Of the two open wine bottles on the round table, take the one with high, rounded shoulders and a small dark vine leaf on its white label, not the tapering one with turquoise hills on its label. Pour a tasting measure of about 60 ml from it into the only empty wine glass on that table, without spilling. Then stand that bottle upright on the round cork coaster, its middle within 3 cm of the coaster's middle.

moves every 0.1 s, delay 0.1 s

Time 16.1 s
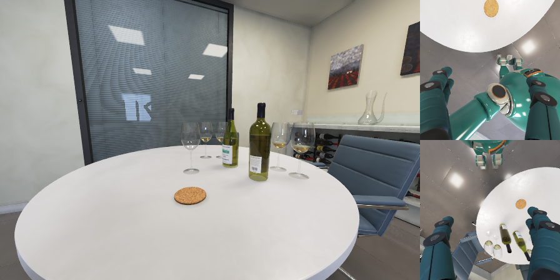C508 R531419289500600500410500544126t500425646i512574647m488574647e574397240 L455432294500600500590500456126t500575645i512426647m488426647e393410274

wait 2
L502501502500499498500
L504503506499498496500
L507505510498497493500
L510506514497496490500
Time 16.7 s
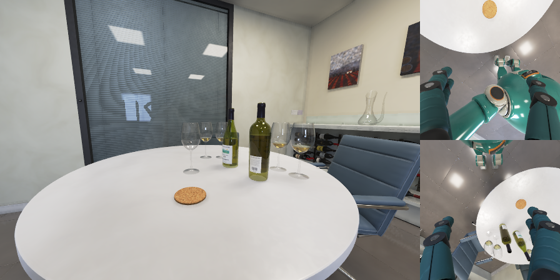C508 R531419289500600500410500544126t500425646i512574647m488574647e574397240 L456433296504600499590496457126t500575645i512426647m488426647e393411274

L512508517497495487500e492512510
L515509521496493484500e490514511
L518509524495492482500e490517514
L521510528494491480500e490520517
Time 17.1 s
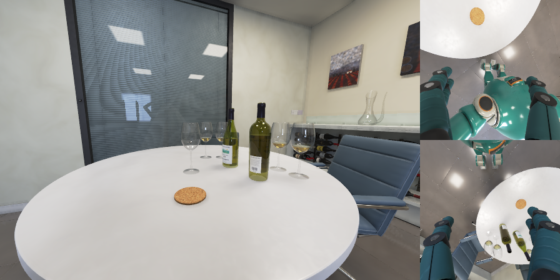C508 R533426285500600500410500544126t500425646i512574647m488574647e576403236 L465442299525597494591474467126t500575645i512426647m488426647e392422274

L523511532493489479500e490524519
L525511535491488477500e490527521
L526511538490486476500e490531522
L526511542489485475500e491534522
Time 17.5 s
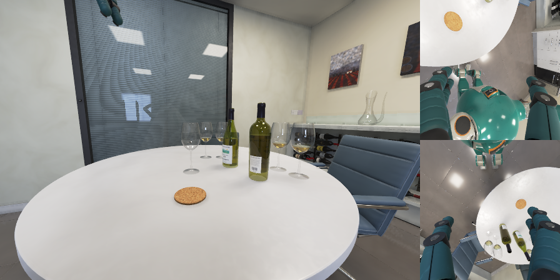C508 R533426285500600500410500544126t500425646i512574647m488574647e576403236 L476447313556583490581444487126t500575645i512426647m488426647e388432282

L527513545487484474500e493537523
L528514547486483474500
L528516548485482474500e498541524
L528519550483481475500e500547525
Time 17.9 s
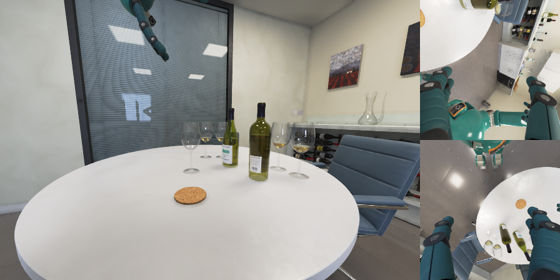C508 R531419289500600500410500544126t500425646i512574647m488574647e574397240 L486445337584554494554418518126t500575645i512426647m488426647e383439296

L528522550482481475500e504547524
L527527548481481476500e507542520
L526532545481481478500
L525536541481482479500
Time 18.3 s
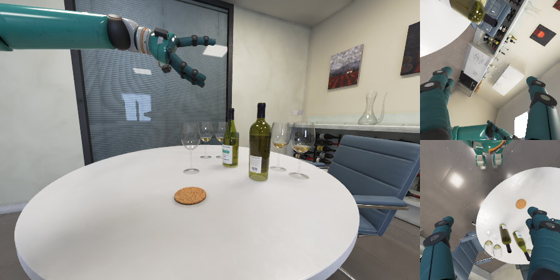C508 R533426285500600500410500544126t500425646i512574647m488574647e576403235 L499462354597522509514415551126t500575645i512426647m488426647e387465301

L526540537480482480500
L525544532479482482500
L525546525480483483500
L525547519481484485500
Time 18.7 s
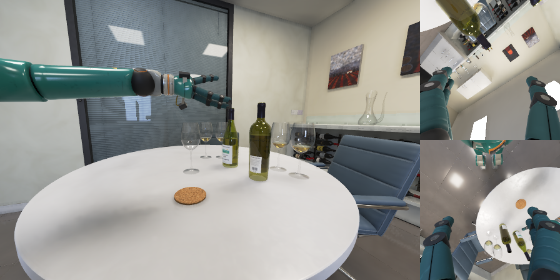C508 R533426285500600500410500544126t500425646i512574647m488574647e576403235 L510479370595500532476436573126t500575645i512426647m488426647e393484308

L525547513481485487500
L525547506482486488500
L524546501484488489500e523533503
L522543496485489491500
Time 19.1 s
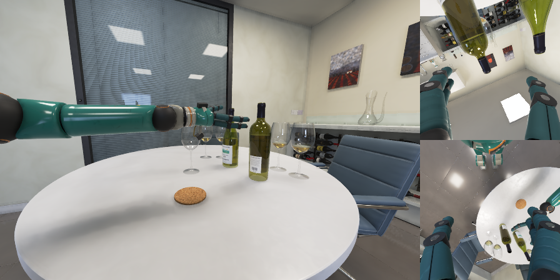C508 R533426285500600500410500544126t500425646i512574647m488574647e576403236 L520500375585494552450464578126t500575645i512426647m488426647e402500311

L520538493486490492500
L519535490488490493500e521522500
L517532488489491495500e520517501
L515526488491493496500e517515500
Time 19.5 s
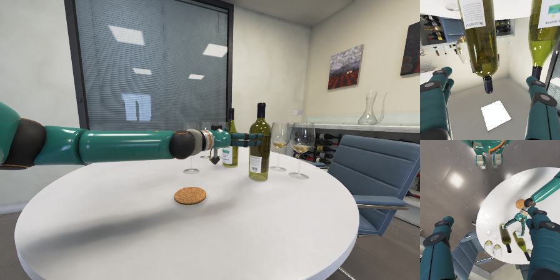C508 R531419289500600500410500544126t500425646i512574647m488574647e574397240 L526509376576495565435486575126t500575645i512426647m488426647e410506316

L512523488492495496500e515514498
L510518489494495497500e513511498
L508514490495496498500e511508499
L506510492496498498500e508506499
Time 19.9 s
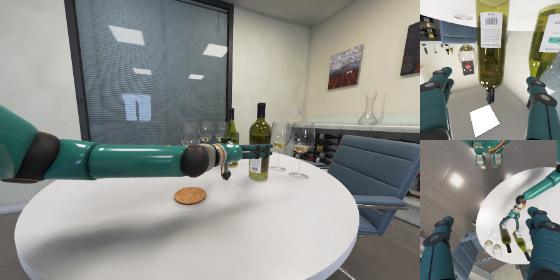C508 R533426285500600500410500544126t500425646i512574647m488574647e576403236 L533525367570499572428497570126t500575645i512426647m488426647e419518310

L503506496498499499500e504503500
L501502499
hold
hold
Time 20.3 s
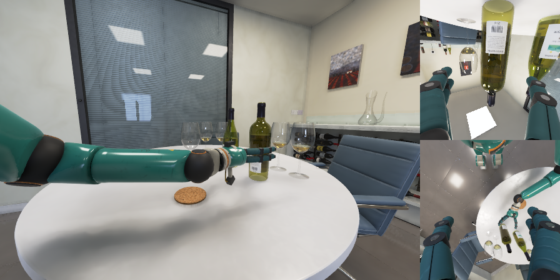C508 R531419289500600500410500544126t500425646i512574647m488574647e574397240 L532521370569500572428500569126t500575645i512426647m488426647e419513315

hold
L503501503t500494500i500506500m500506500
L507501508t500488500i500512500m500512500
L513500517t500488500i500512500m500512500
L518500525t500490500i500511500m500511500
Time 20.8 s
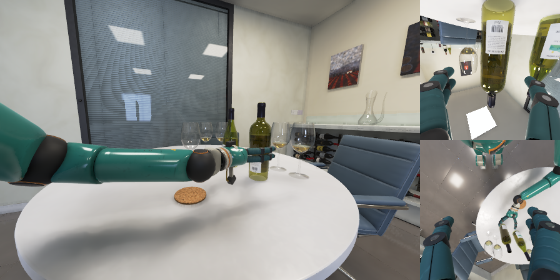C508 R531419289500600500410500544126t500425646i512574647m488574647e574397240 L534521371569500572428500569121t500569646i512432647m488432647e421514316

L522500530500499500500t500493500i500504500m500504500
L524500532i500504500m500504500
L525500532t500498502i500506501m500506501
L525500530499500500500t500503500i500502500m500502500e534493507
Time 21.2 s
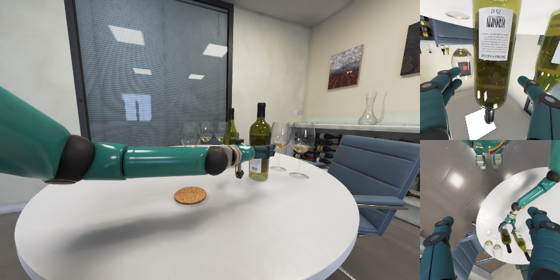C508 R531419289500600500410500544126t500425646i512574647m488574647e574397240 L543521384569500573427500569101t500559646i512441647m488441647e432514318

L522500524t500499500i500503500m500503500e530493506
L517500518t500485500i500511500m500511500
L512501513t500497500i500501500m500501500
L508499509t500502499i500497500m500497500
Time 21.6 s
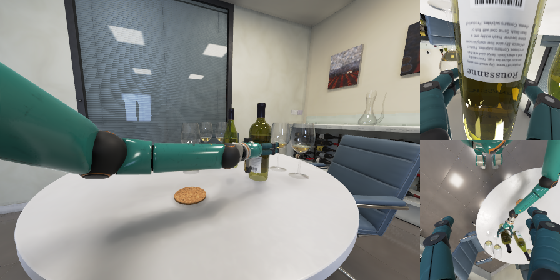C508 R531419289500600500410500544126t500425646i512574647m488574647e574397240 L552521394569500573427500569093t500556647i512447647m488447647e445512320

L504500504i500493499m500493499
hold
hold
hold
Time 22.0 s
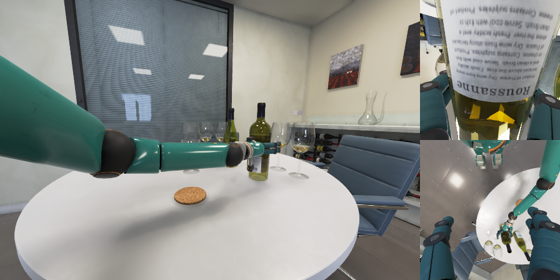C508 R531419289500600500410500544126t500425646i512574647m488574647e574397240 L555521397569500573427500569097t500558646i512444647m488444647e449512321

Lt500488500i500509500m500509500
L500500500t500469500i500523500m500523500
Lt500473501i500517502m500517502
Lt500470496i500522498m500522498
Lt500472493i500522497m500522497
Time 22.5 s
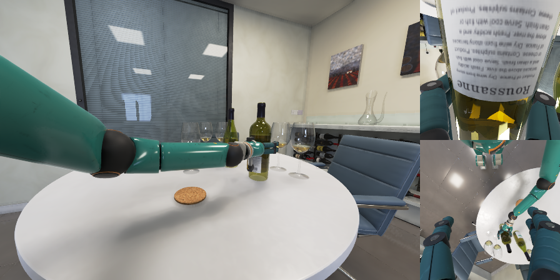C508 R531419289500600500410500544126t500425646i512574647m488574647e574397240 L555521397569500573427500569059t500535646i512459647m488459647e449512321

Lt500471490i500522496m500522496
Lt500471487i500521494m500521494
Lt500470486i500520493m500520493
Li500520493m500520493
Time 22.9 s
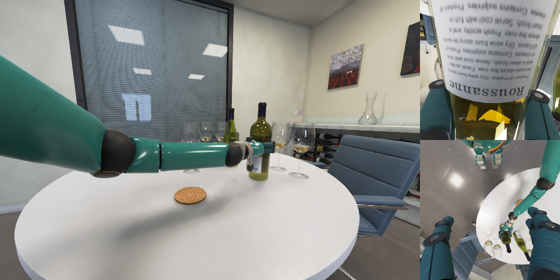C508 R531419289500600500410500544126t500425646i512574647m488574647e574397240 L554521397569500573427500569036t500526645i512474644m488473644e449512321

Li500520492m500520492
Li500519492
Li500519492m500519492
hold
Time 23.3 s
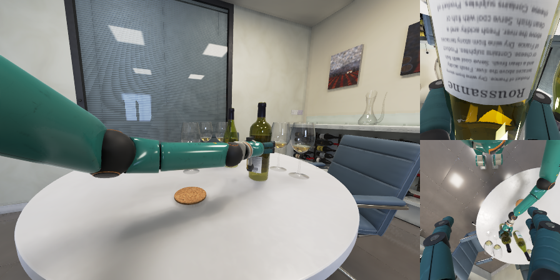C508 R531419289500600500410500544126t500425646i512574647m488574647e574397240 L554521397569500573427500569031t500526643i512478641m488477641e449512321

L500497498
L498493497
L492485496502498501500
L485478495503496502500
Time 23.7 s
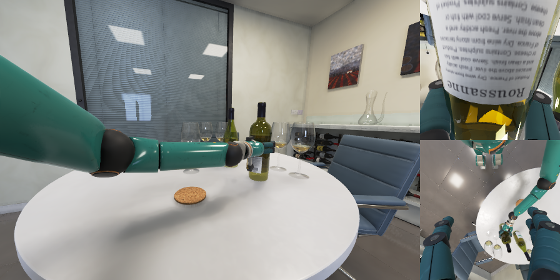C508 R531419289500600500410500544126t500425646i512574647m488574647e574397239 L554521396569500573427500569030t500525643i512478641m488478640e448511321

L476476492503495504500
L467477489504494506500
L458480487505492508500
L452482485505491509500
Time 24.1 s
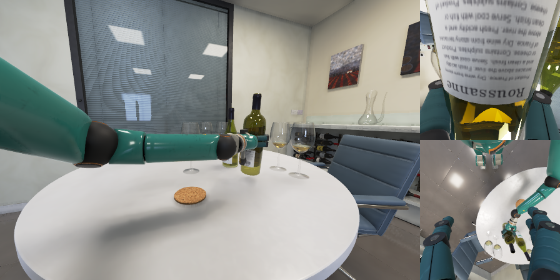C508 R531419289500600500410500544126t500425646i512574647m488574647e573397239 L544513393563499577423493563030t500525643i512478641m488478640e437507323

L450484485505491509500e459480500
L449484486505490509500e461479498
L449487486504490510500e464480495
L448488486504489510500e464479493
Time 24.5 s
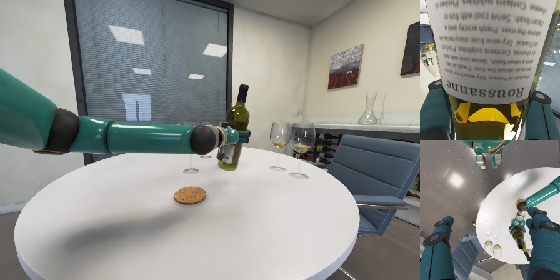C508 R531419289500600500410500544126t500425646i512574647m488574647e574397239 L522507387552499585417478551030t500525643i512478641m488478640e419500322

L448488488504489510500e466477493
L448489489504489511500e468476491
L448490490503489512500e470474490
L448490491503489512500e471474488
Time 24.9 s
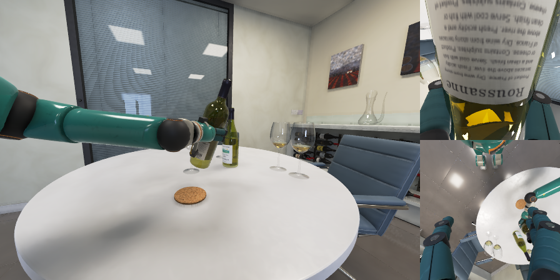C508 R531419289500600500410500544126t500425646i512574647m488574647e574397239 L500504381539501592415463536030t500525643i512478641m488478640e404491319

L447492493502488512500e473472488
L446491496501488512500e476467487
L446492501500488512500e479466486
L446492506500487513500e481466486
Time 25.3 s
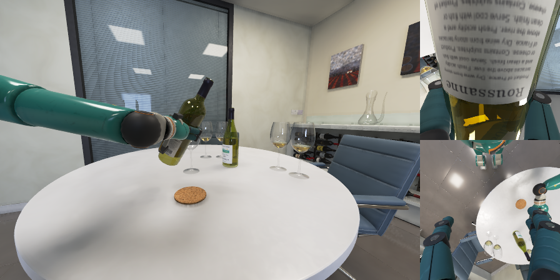C508 R531419289500600500410500544126t500425646i512574647m488574647e574397239 L477501378523503597418447521030t500525643i512478641m488477640e392480313

L447493513499487514500e485467487
L451494519498487513500e490471490
L454495529497487514500
L460496535496488514500
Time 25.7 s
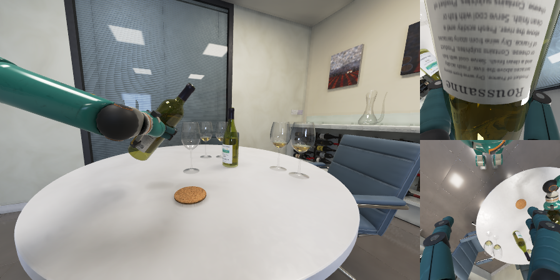C508 R531419289500600500410500544126t500425646i512574647m488574647e574397240 L454499383504505600426433507030t500525643i512478641m488477640e385467308

L468495538494489515500
L475495537493491516500
L482492530493494517500
L486490520493496518500
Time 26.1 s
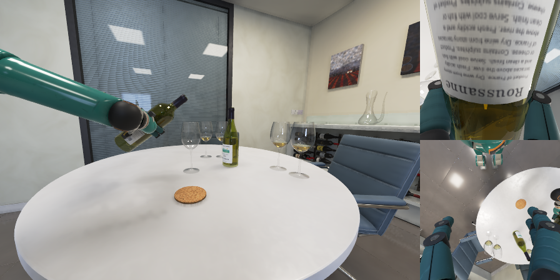C508 R531419289500600500410500544126t500425646i512574647m488574647e573397240 L439499398487510599442419501030t500525643i512478641m488477640e386464308

L490488510494497517500
L493488504494498515500
L496489501495499513500
L497489500495500511500
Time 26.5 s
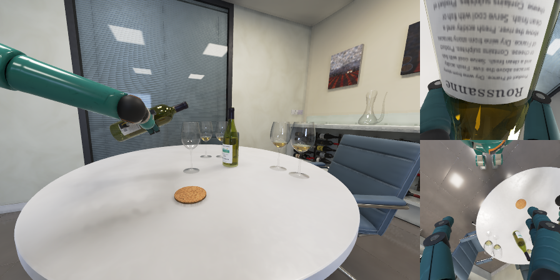C508 R531419289500600500410500544126t500425646i512574647m488574647e573397240 L434496404480514597462408505030t500525643i512478641m488477640e387463309

L498492499495500507500
L499493499497500504500
L500496498
L500497499498500502500
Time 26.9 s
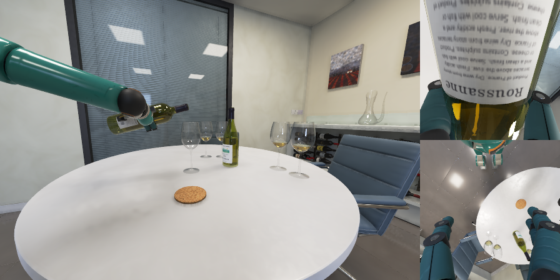C508 R531419289500600500410500544126t500425646i512574647m488574647e573397240 L433493404478515596472404509030t500525643i512478641m488477640e387461309

hold
hold
hold
hold
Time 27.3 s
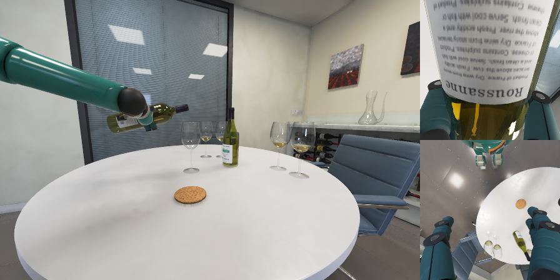C508 R531419289500600500410500544126t500425646i512574647m488574647e573397240 L433493404478516596473404509030t500525643i512478641m488477640e387461309

L500497498
hold
L500497498
hold
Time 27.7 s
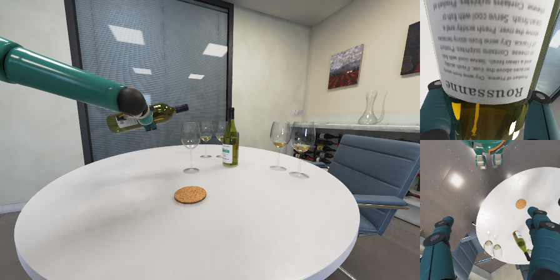C508 R531419289500600500410500544126t500425646i512574647m488574647e573397240 L433493404478515596473404509030t500525643i512478641m488477640e387461309

hold
hold
hold
hold
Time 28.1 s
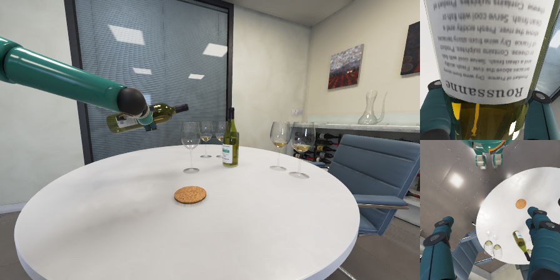C508 R531419289500600500410500544126t500425646i512574647m488574647e573397240 L433493404478515596473404509030t500525643i512478641m488477640e387461309

hold
hold
L500499499498500503500
L499500499497500504500
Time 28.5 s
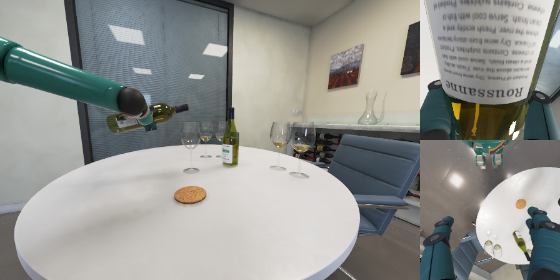C508 R531419289500600500410500544126t500425646i512574647m488574647e573397240 L433493404478515596473404509030t500525643i512478641m488477640e387461309

L498501500497500505500
L498501500497500505500
L499503499497500505500
L499502499497500505500
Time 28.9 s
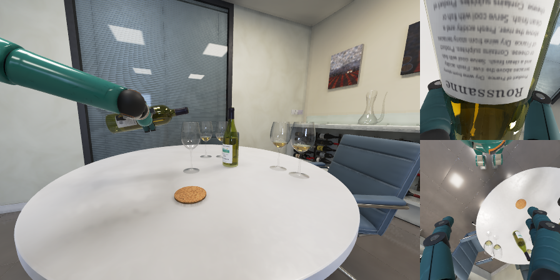C508 R531419289500600500410500544126t500425646i512574647m488574647e573397240 L432494404477516596479403511030t500525643i512478641m488477640e387461309

L500498499497500504500
L500494499498500504500
L500492499498500504500
L500493499
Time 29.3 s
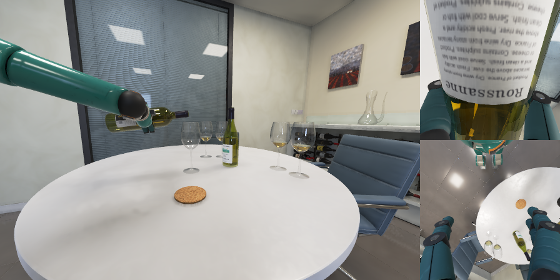C508 R531419289500600500410500544126t500425646i512574647m488574647e573397240 L432495404476516596484402512030t500525643i512478641m488477640e387462309

L500494499498500502500
L500495499498500502500
L500496499498500502500
L500496499
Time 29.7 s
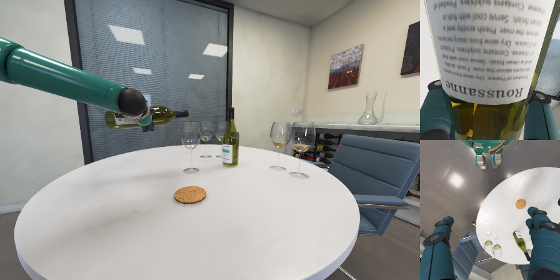C508 R531419289500600500410500544126t500425646i512574647m488574647e573397240 L432493404476516596487402513030t500525643i512478641m488477640e387461309

hold
hold
hold
hold
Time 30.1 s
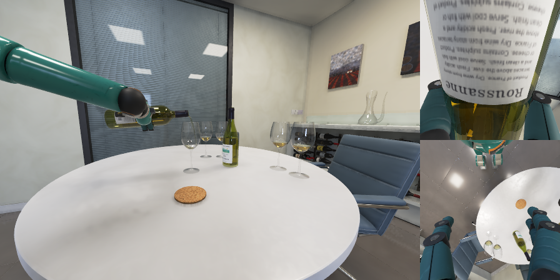C508 R531419289500600500410500544126t500425646i512574647m488574647e573397240 L432493404476516596488402513030t500525643i512478641m488477640e387461309

hold
hold
hold
hold
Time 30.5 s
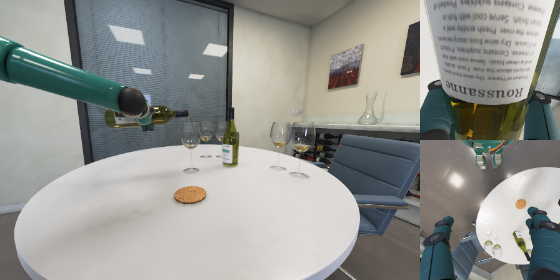C508 R531419289500600500410500544126t500425646i512574647m488574647e573397240 L432493404476516596488402513030t500525643i512478641m488477640e387461309

hold
hold
hold
hold
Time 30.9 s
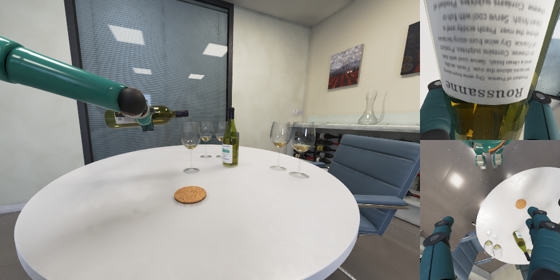C508 R531419289500600500410500544126t500425646i512574647m488574647e573397240 L432493404476516596488402513030t500525643i512478641m488477640e387461309

hold
hold
hold
hold
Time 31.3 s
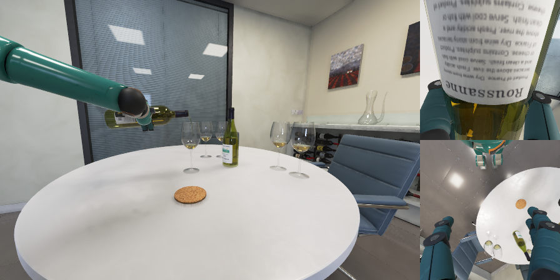C508 R531419289500600500410500544126t500425646i512574647m488574647e573397240 L432493404476516596488402513030t500525643i512478641m488477640e387461309

hold
hold
hold
hold
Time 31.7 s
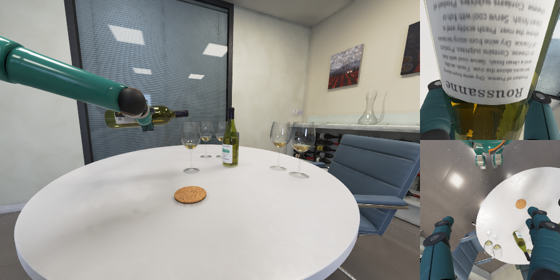C508 R531419289500600500410500544126t500425646i512574647m488574647e573397240 L432493404476516596488402513030t500525643i512478641m488477640e387461309

hold
hold
hold
hold
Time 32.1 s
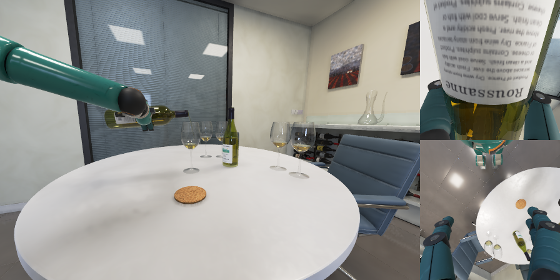C508 R531419289500600500410500544126t500425646i512574647m488574647e573397240 L432493404476516596488402513030t500525643i512478641m488477640e387461309

hold
hold
hold
hold
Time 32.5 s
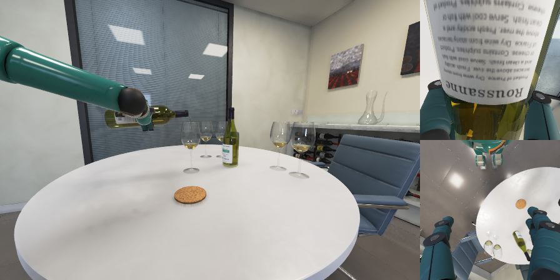C508 R531419289500600500410500544126t500425646i512574647m488574647e573397240 L432493404476516596488402513030t500525643i512478641m488477640e387461309

hold
hold
hold
hold
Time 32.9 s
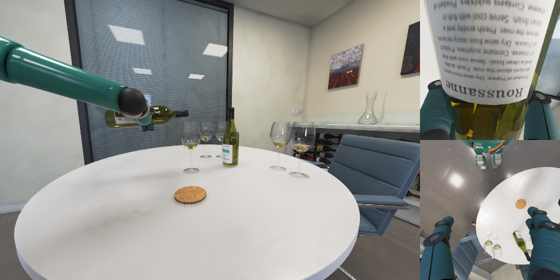C508 R531419289500600500410500544126t500425646i512574647m488574647e573397240 L432493404476516596488402513030t500525643i512478641m488477640e387461309

hold
hold
hold
hold
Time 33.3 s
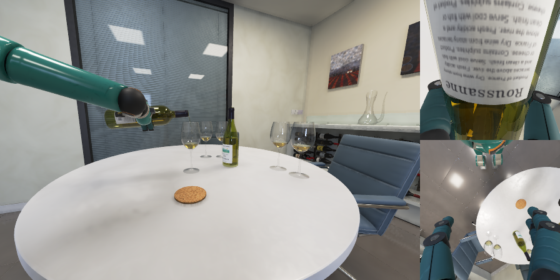C508 R531419289500600500410500544126t500425646i512574647m488574647e573397240 L432493404476516596488402513030t500525643i512478641m488477640e387461309

hold
L501498499
L501501499499500497500
L501505499500500493500
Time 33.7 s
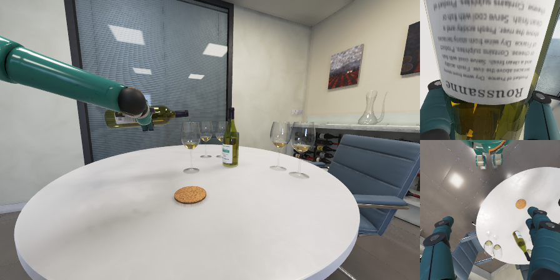C508 R531419289500600500410500544126t500425646i512574647m488574647e573397240 L432493404476516596488402513030t500525643i512478641m488477640e387461309

L502507498502500490500
L503508497503501487500
L505507495503502485500
L506505492503503484500
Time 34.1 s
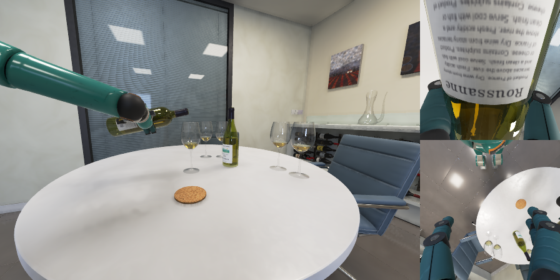C508 R531419289500600500410500544126t500425646i512574647m488574647e573397240 L433497404479515597473404509030t500525643i512478641m488477640e387463309

L509502490503505484500
L511501488503507485500
L513500486502508486500
L514499484501509486500
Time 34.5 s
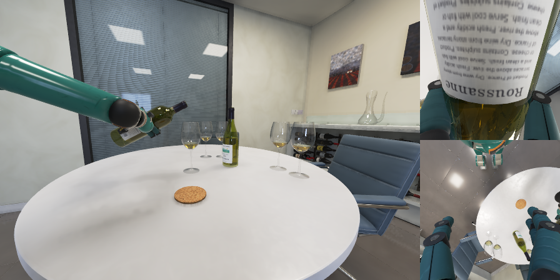C508 R531419289500600500410500544126t500425646i512574647m488574647e573397240 L437499401489512599450413505030t500525643i512478641m488477640e385462307

L516498482501510486500
L517498481501510487500
L518498481500510487500
L519497482499511487500
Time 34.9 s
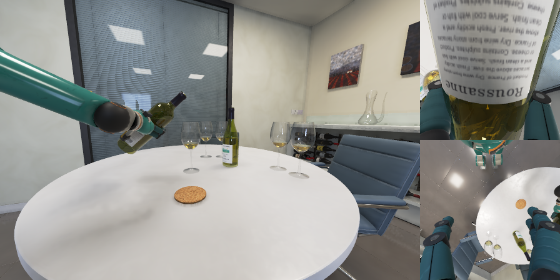C508 R531419289500600500410500544126t500425646i512574647m488574647e573397240 L444499393506509599433426510030t500525643i512478641m488477640e383459304

L519497481499512487500
L520497480498512487500
L521498480497512488500
L523498481497512488500
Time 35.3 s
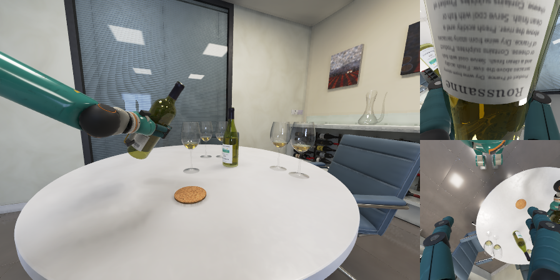C508 R531419289500600500410500544126t500425646i512574647m488574647e573397240 L453499385524506597422442523030t500525643i512478641m488477640e381457302

L523499481496512489500
L524500481495512489500
L524499482495512489500
L526501482494513489500
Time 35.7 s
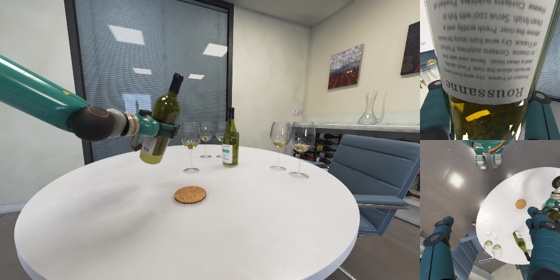C508 R531419289500600500410500544126t500425646i512574647m488574647e573397240 L463499377542503591418459539030t500525643i512478640m488477640e381457301

L527502482493513490500
Re500499500 L527502482493513490500e502508504
L527503483492513491500e503508504
L528505483492514492500e504512505
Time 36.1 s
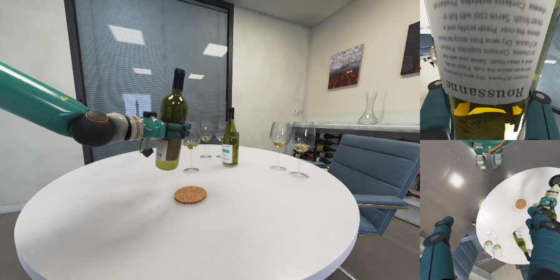C508 R531419289500600500410500544126t500425646i512574647m488574647e573396240 L475501369558501581421477557030t500525643i512478640m488477640e381461302

L527507484492513493500e504514505
Re499502501 L525510485491512494500e505517506
Re499501501 L520510488493510495500e505517506
L516510491495507497500e505515504
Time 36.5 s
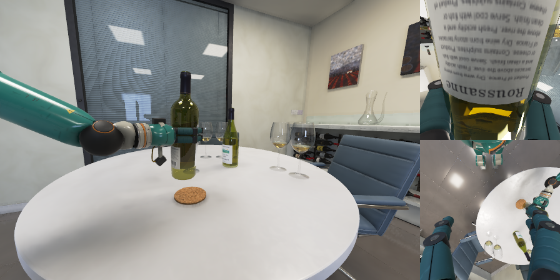C508 R531420289500600500410500544126t500425646i512574647m488574647e574397240 L488506363573501569432494573030t500525643i512478640m488477640e382469305

L509511494496504499500e504510503
L504507498497502500500e504506502
Le501501500
L500499499e502497501
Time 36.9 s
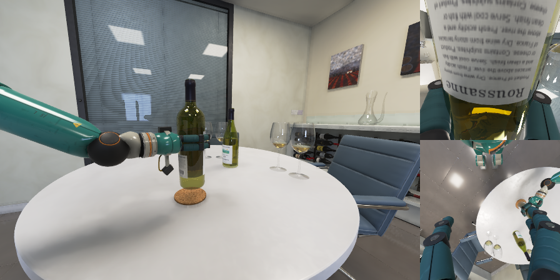C508 R533426285500600500410500544126t500425646i512574647m488574647e576403235 L494517356577500564436501577030t500525643i512478640m488477640e386482301

L499498499e502496501
Le501497500
L499498500500500501500e501498500
Le501498500
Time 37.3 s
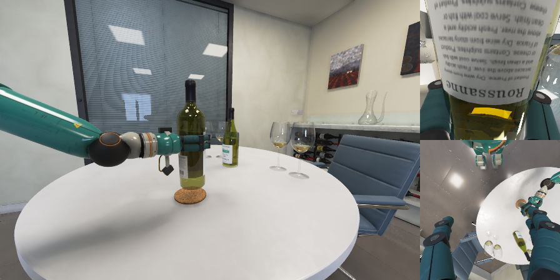C508 R531419289500600500410500544126t500425646i512574647m488574647e574397240 L492511360578500563437501578030t500525643i512478640m488477640e383475306

L500499499e501496501
Le501495501
hold
hold
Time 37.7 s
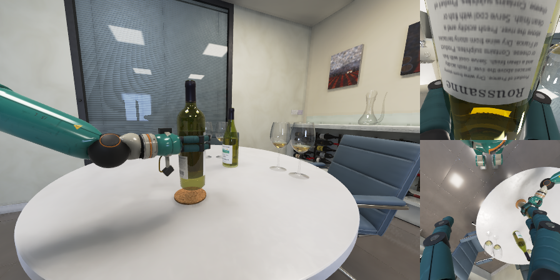C508 R531419289500600500410500544126t500425646i512574647m488574647e574397239 L492511360578500563437501578030t500525643i512478640m488477640e384476306

hold
L499498500
hold
hold
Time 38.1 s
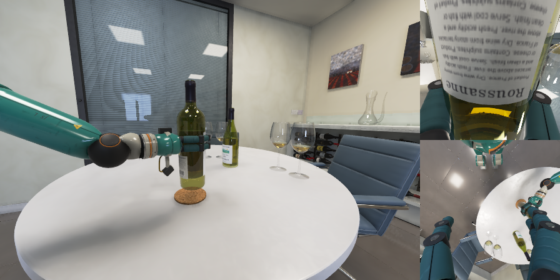C508 R531419289500600500410500544126t500425646i512574647m488574647e574397239 L492511360578500563437501578030t500525643i512478640m488477640e384476306

hold
L498501501
L497505503
L497510503
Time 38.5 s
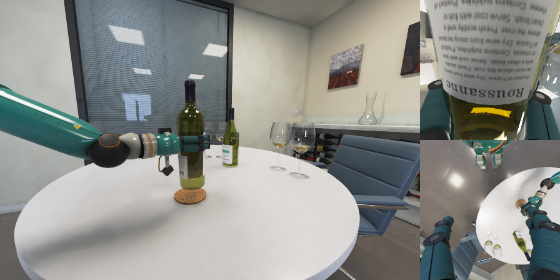C508 R531419289500600500410500544126t500425646i512574647m488574647e574397239 L492511360578500563437500578030t500525643i512478640m488477640e383476306

L497514503e502509500
L497514502499500502500e502507500
L498510501e502505500
L499506500e503503501
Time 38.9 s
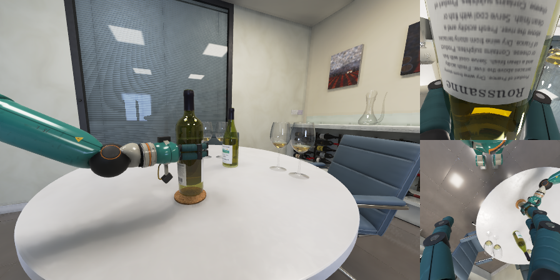C508 R531419289500600500410500544126t500425646i512574647m488574647e574397239 L491517362578500563437500578030t500525643i512478640m488477640e384480305

L500505500e502502501
Le502499502
hold
hold
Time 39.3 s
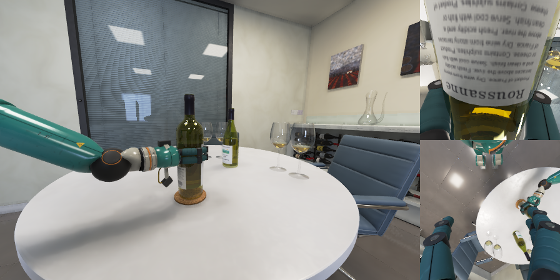C508 R533426285500600500410500544126t500425646i512574647m488574647e576403235 L493526357577500563437500577030t500525643i512478640m488477640e386488300

Lt500491497i500499499m500499499
Lt500523502i500483502m500483502
Lt500528501i500479503m500479503
Lt500528500i500479502m500479502
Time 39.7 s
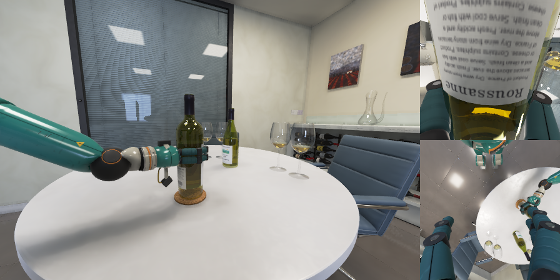C508 R533426285500600500410500544126t500425646i512574647m488574647e576403236 L493526358577501563437500577038t500528643i512474641m488473641e386488300

L499503500501500499500t500523498i500478500m500478500
Lt500511500i500483500m500484500
L500501500t500505502i500491502m500491502
Lt500503502i500496502
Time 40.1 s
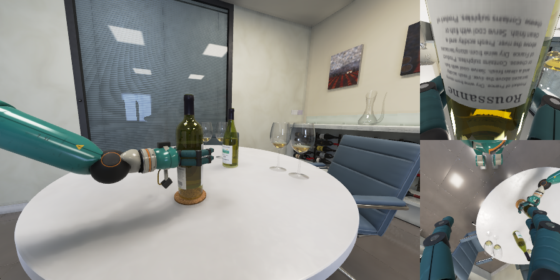C508 R533426285500600500410500544126t500425646i512574647m488574647e576403236 L492527357577500563437500577095t500559643i512448643m488447643e386489300

Lt500504502i500498503m500498503
Li500496502m500497502
Lt500502500i500495501m500495501
Li500495501m500495501
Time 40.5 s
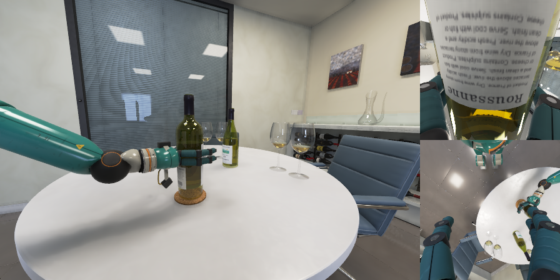C508 R533426285500600500410500544126t500425646i512574647m488574647e576403236 L493526357577500563437500577104t500564646i512442646m488442646e386489300

L499500499e501496502
L496500497
L491499493
L482499485
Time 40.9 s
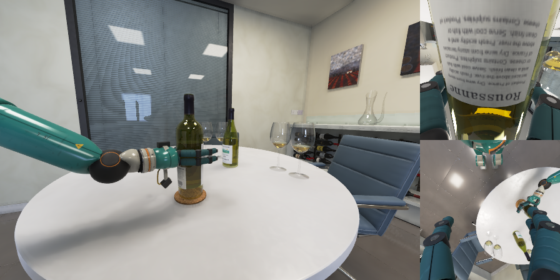C508 R531419289500600500410500544126t500425646i512574647m488574647e574397240 L490520361578500563437500578110t500564646i512437647m488437647e384481306

L473498478
L466496472
L462494469
L465492471
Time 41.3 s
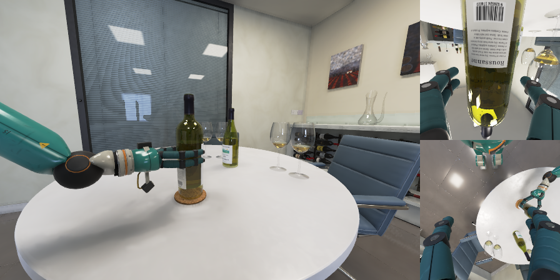C508 R531419289500600500410500544126t500425646i512574647m488574647e574397240 L479519352578500563437500578110t500564645i512437647m488437647e379471301

L470492476
L479493483
L488495490
L495497496
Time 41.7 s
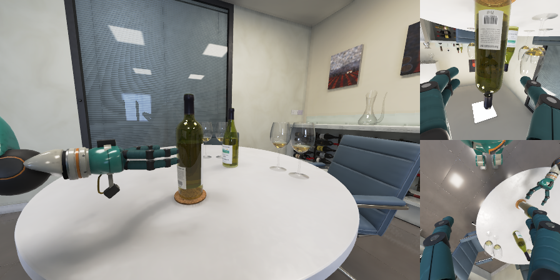C508 R531419289500600500410500544126t500425646i512574647m488574647e574397240 L466515342578500563437500578110t500564645i512437647m488437647e378455297

L498499499
hold
hold
hold
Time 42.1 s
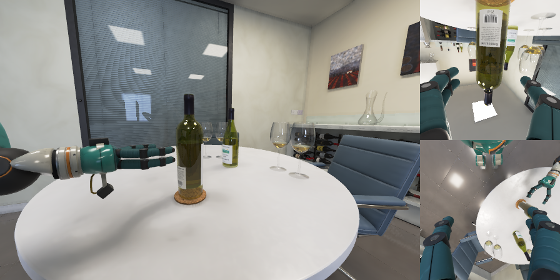C508 R531419289500600500410500544126t500425646i512574647m488574647e574397240 L465515341578500563437500578110t500564645i512437647m488437647e378453296

hold
L501500501
L501501501
hold
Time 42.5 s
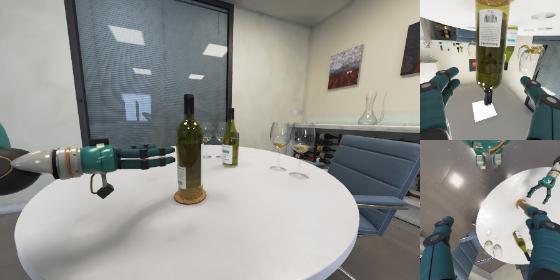C508 R531419289500600500410500544126t500425646i512574647m488574647e574397240 L465515341578500563437500578110t500564645i512437647m488437647e378453296

hold
hold
hold
hold
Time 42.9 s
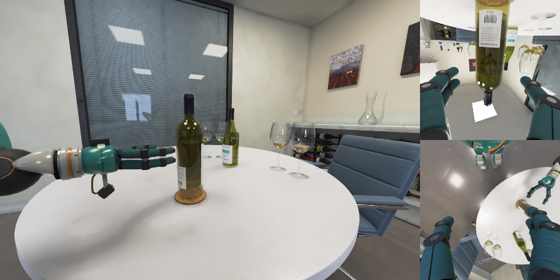C508 R531419289500600500410500544126t500425646i512574647m488574647e574397240 L465515341578500563437500578110t500564645i512437647m488437647e378454296

hold
hold
hold
hold
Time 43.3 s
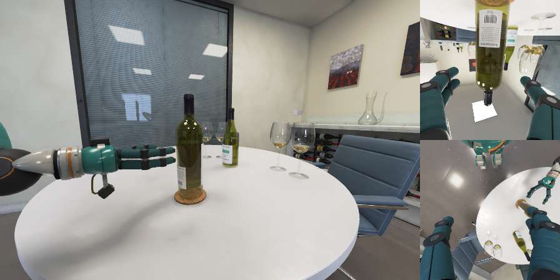C508 R531419289500600500410500544126t500425646i512574647m488574647e574397240 L465515341578500563437500578110t500564645i512437647m488437647e378454296

hold
hold
hold
hold
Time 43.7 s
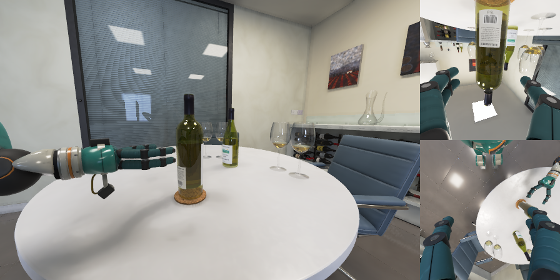C508 R531419289500600500410500544126t500425646i512574647m488574647e574397240 L465515341578500563437500578110t500564645i512437647m488437647e378454296

hold
hold
hold
hold
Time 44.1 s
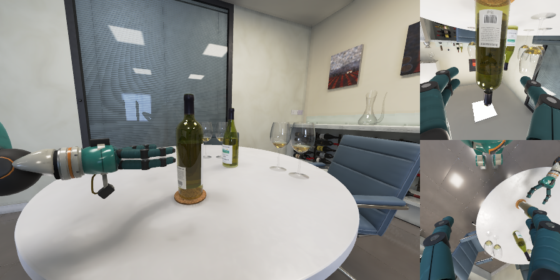C508 R531419289500600500410500544126t500425646i512574647m488574647e574397240 L465515341578500563437500578110t500564645i512437647m488437647e378454296

done
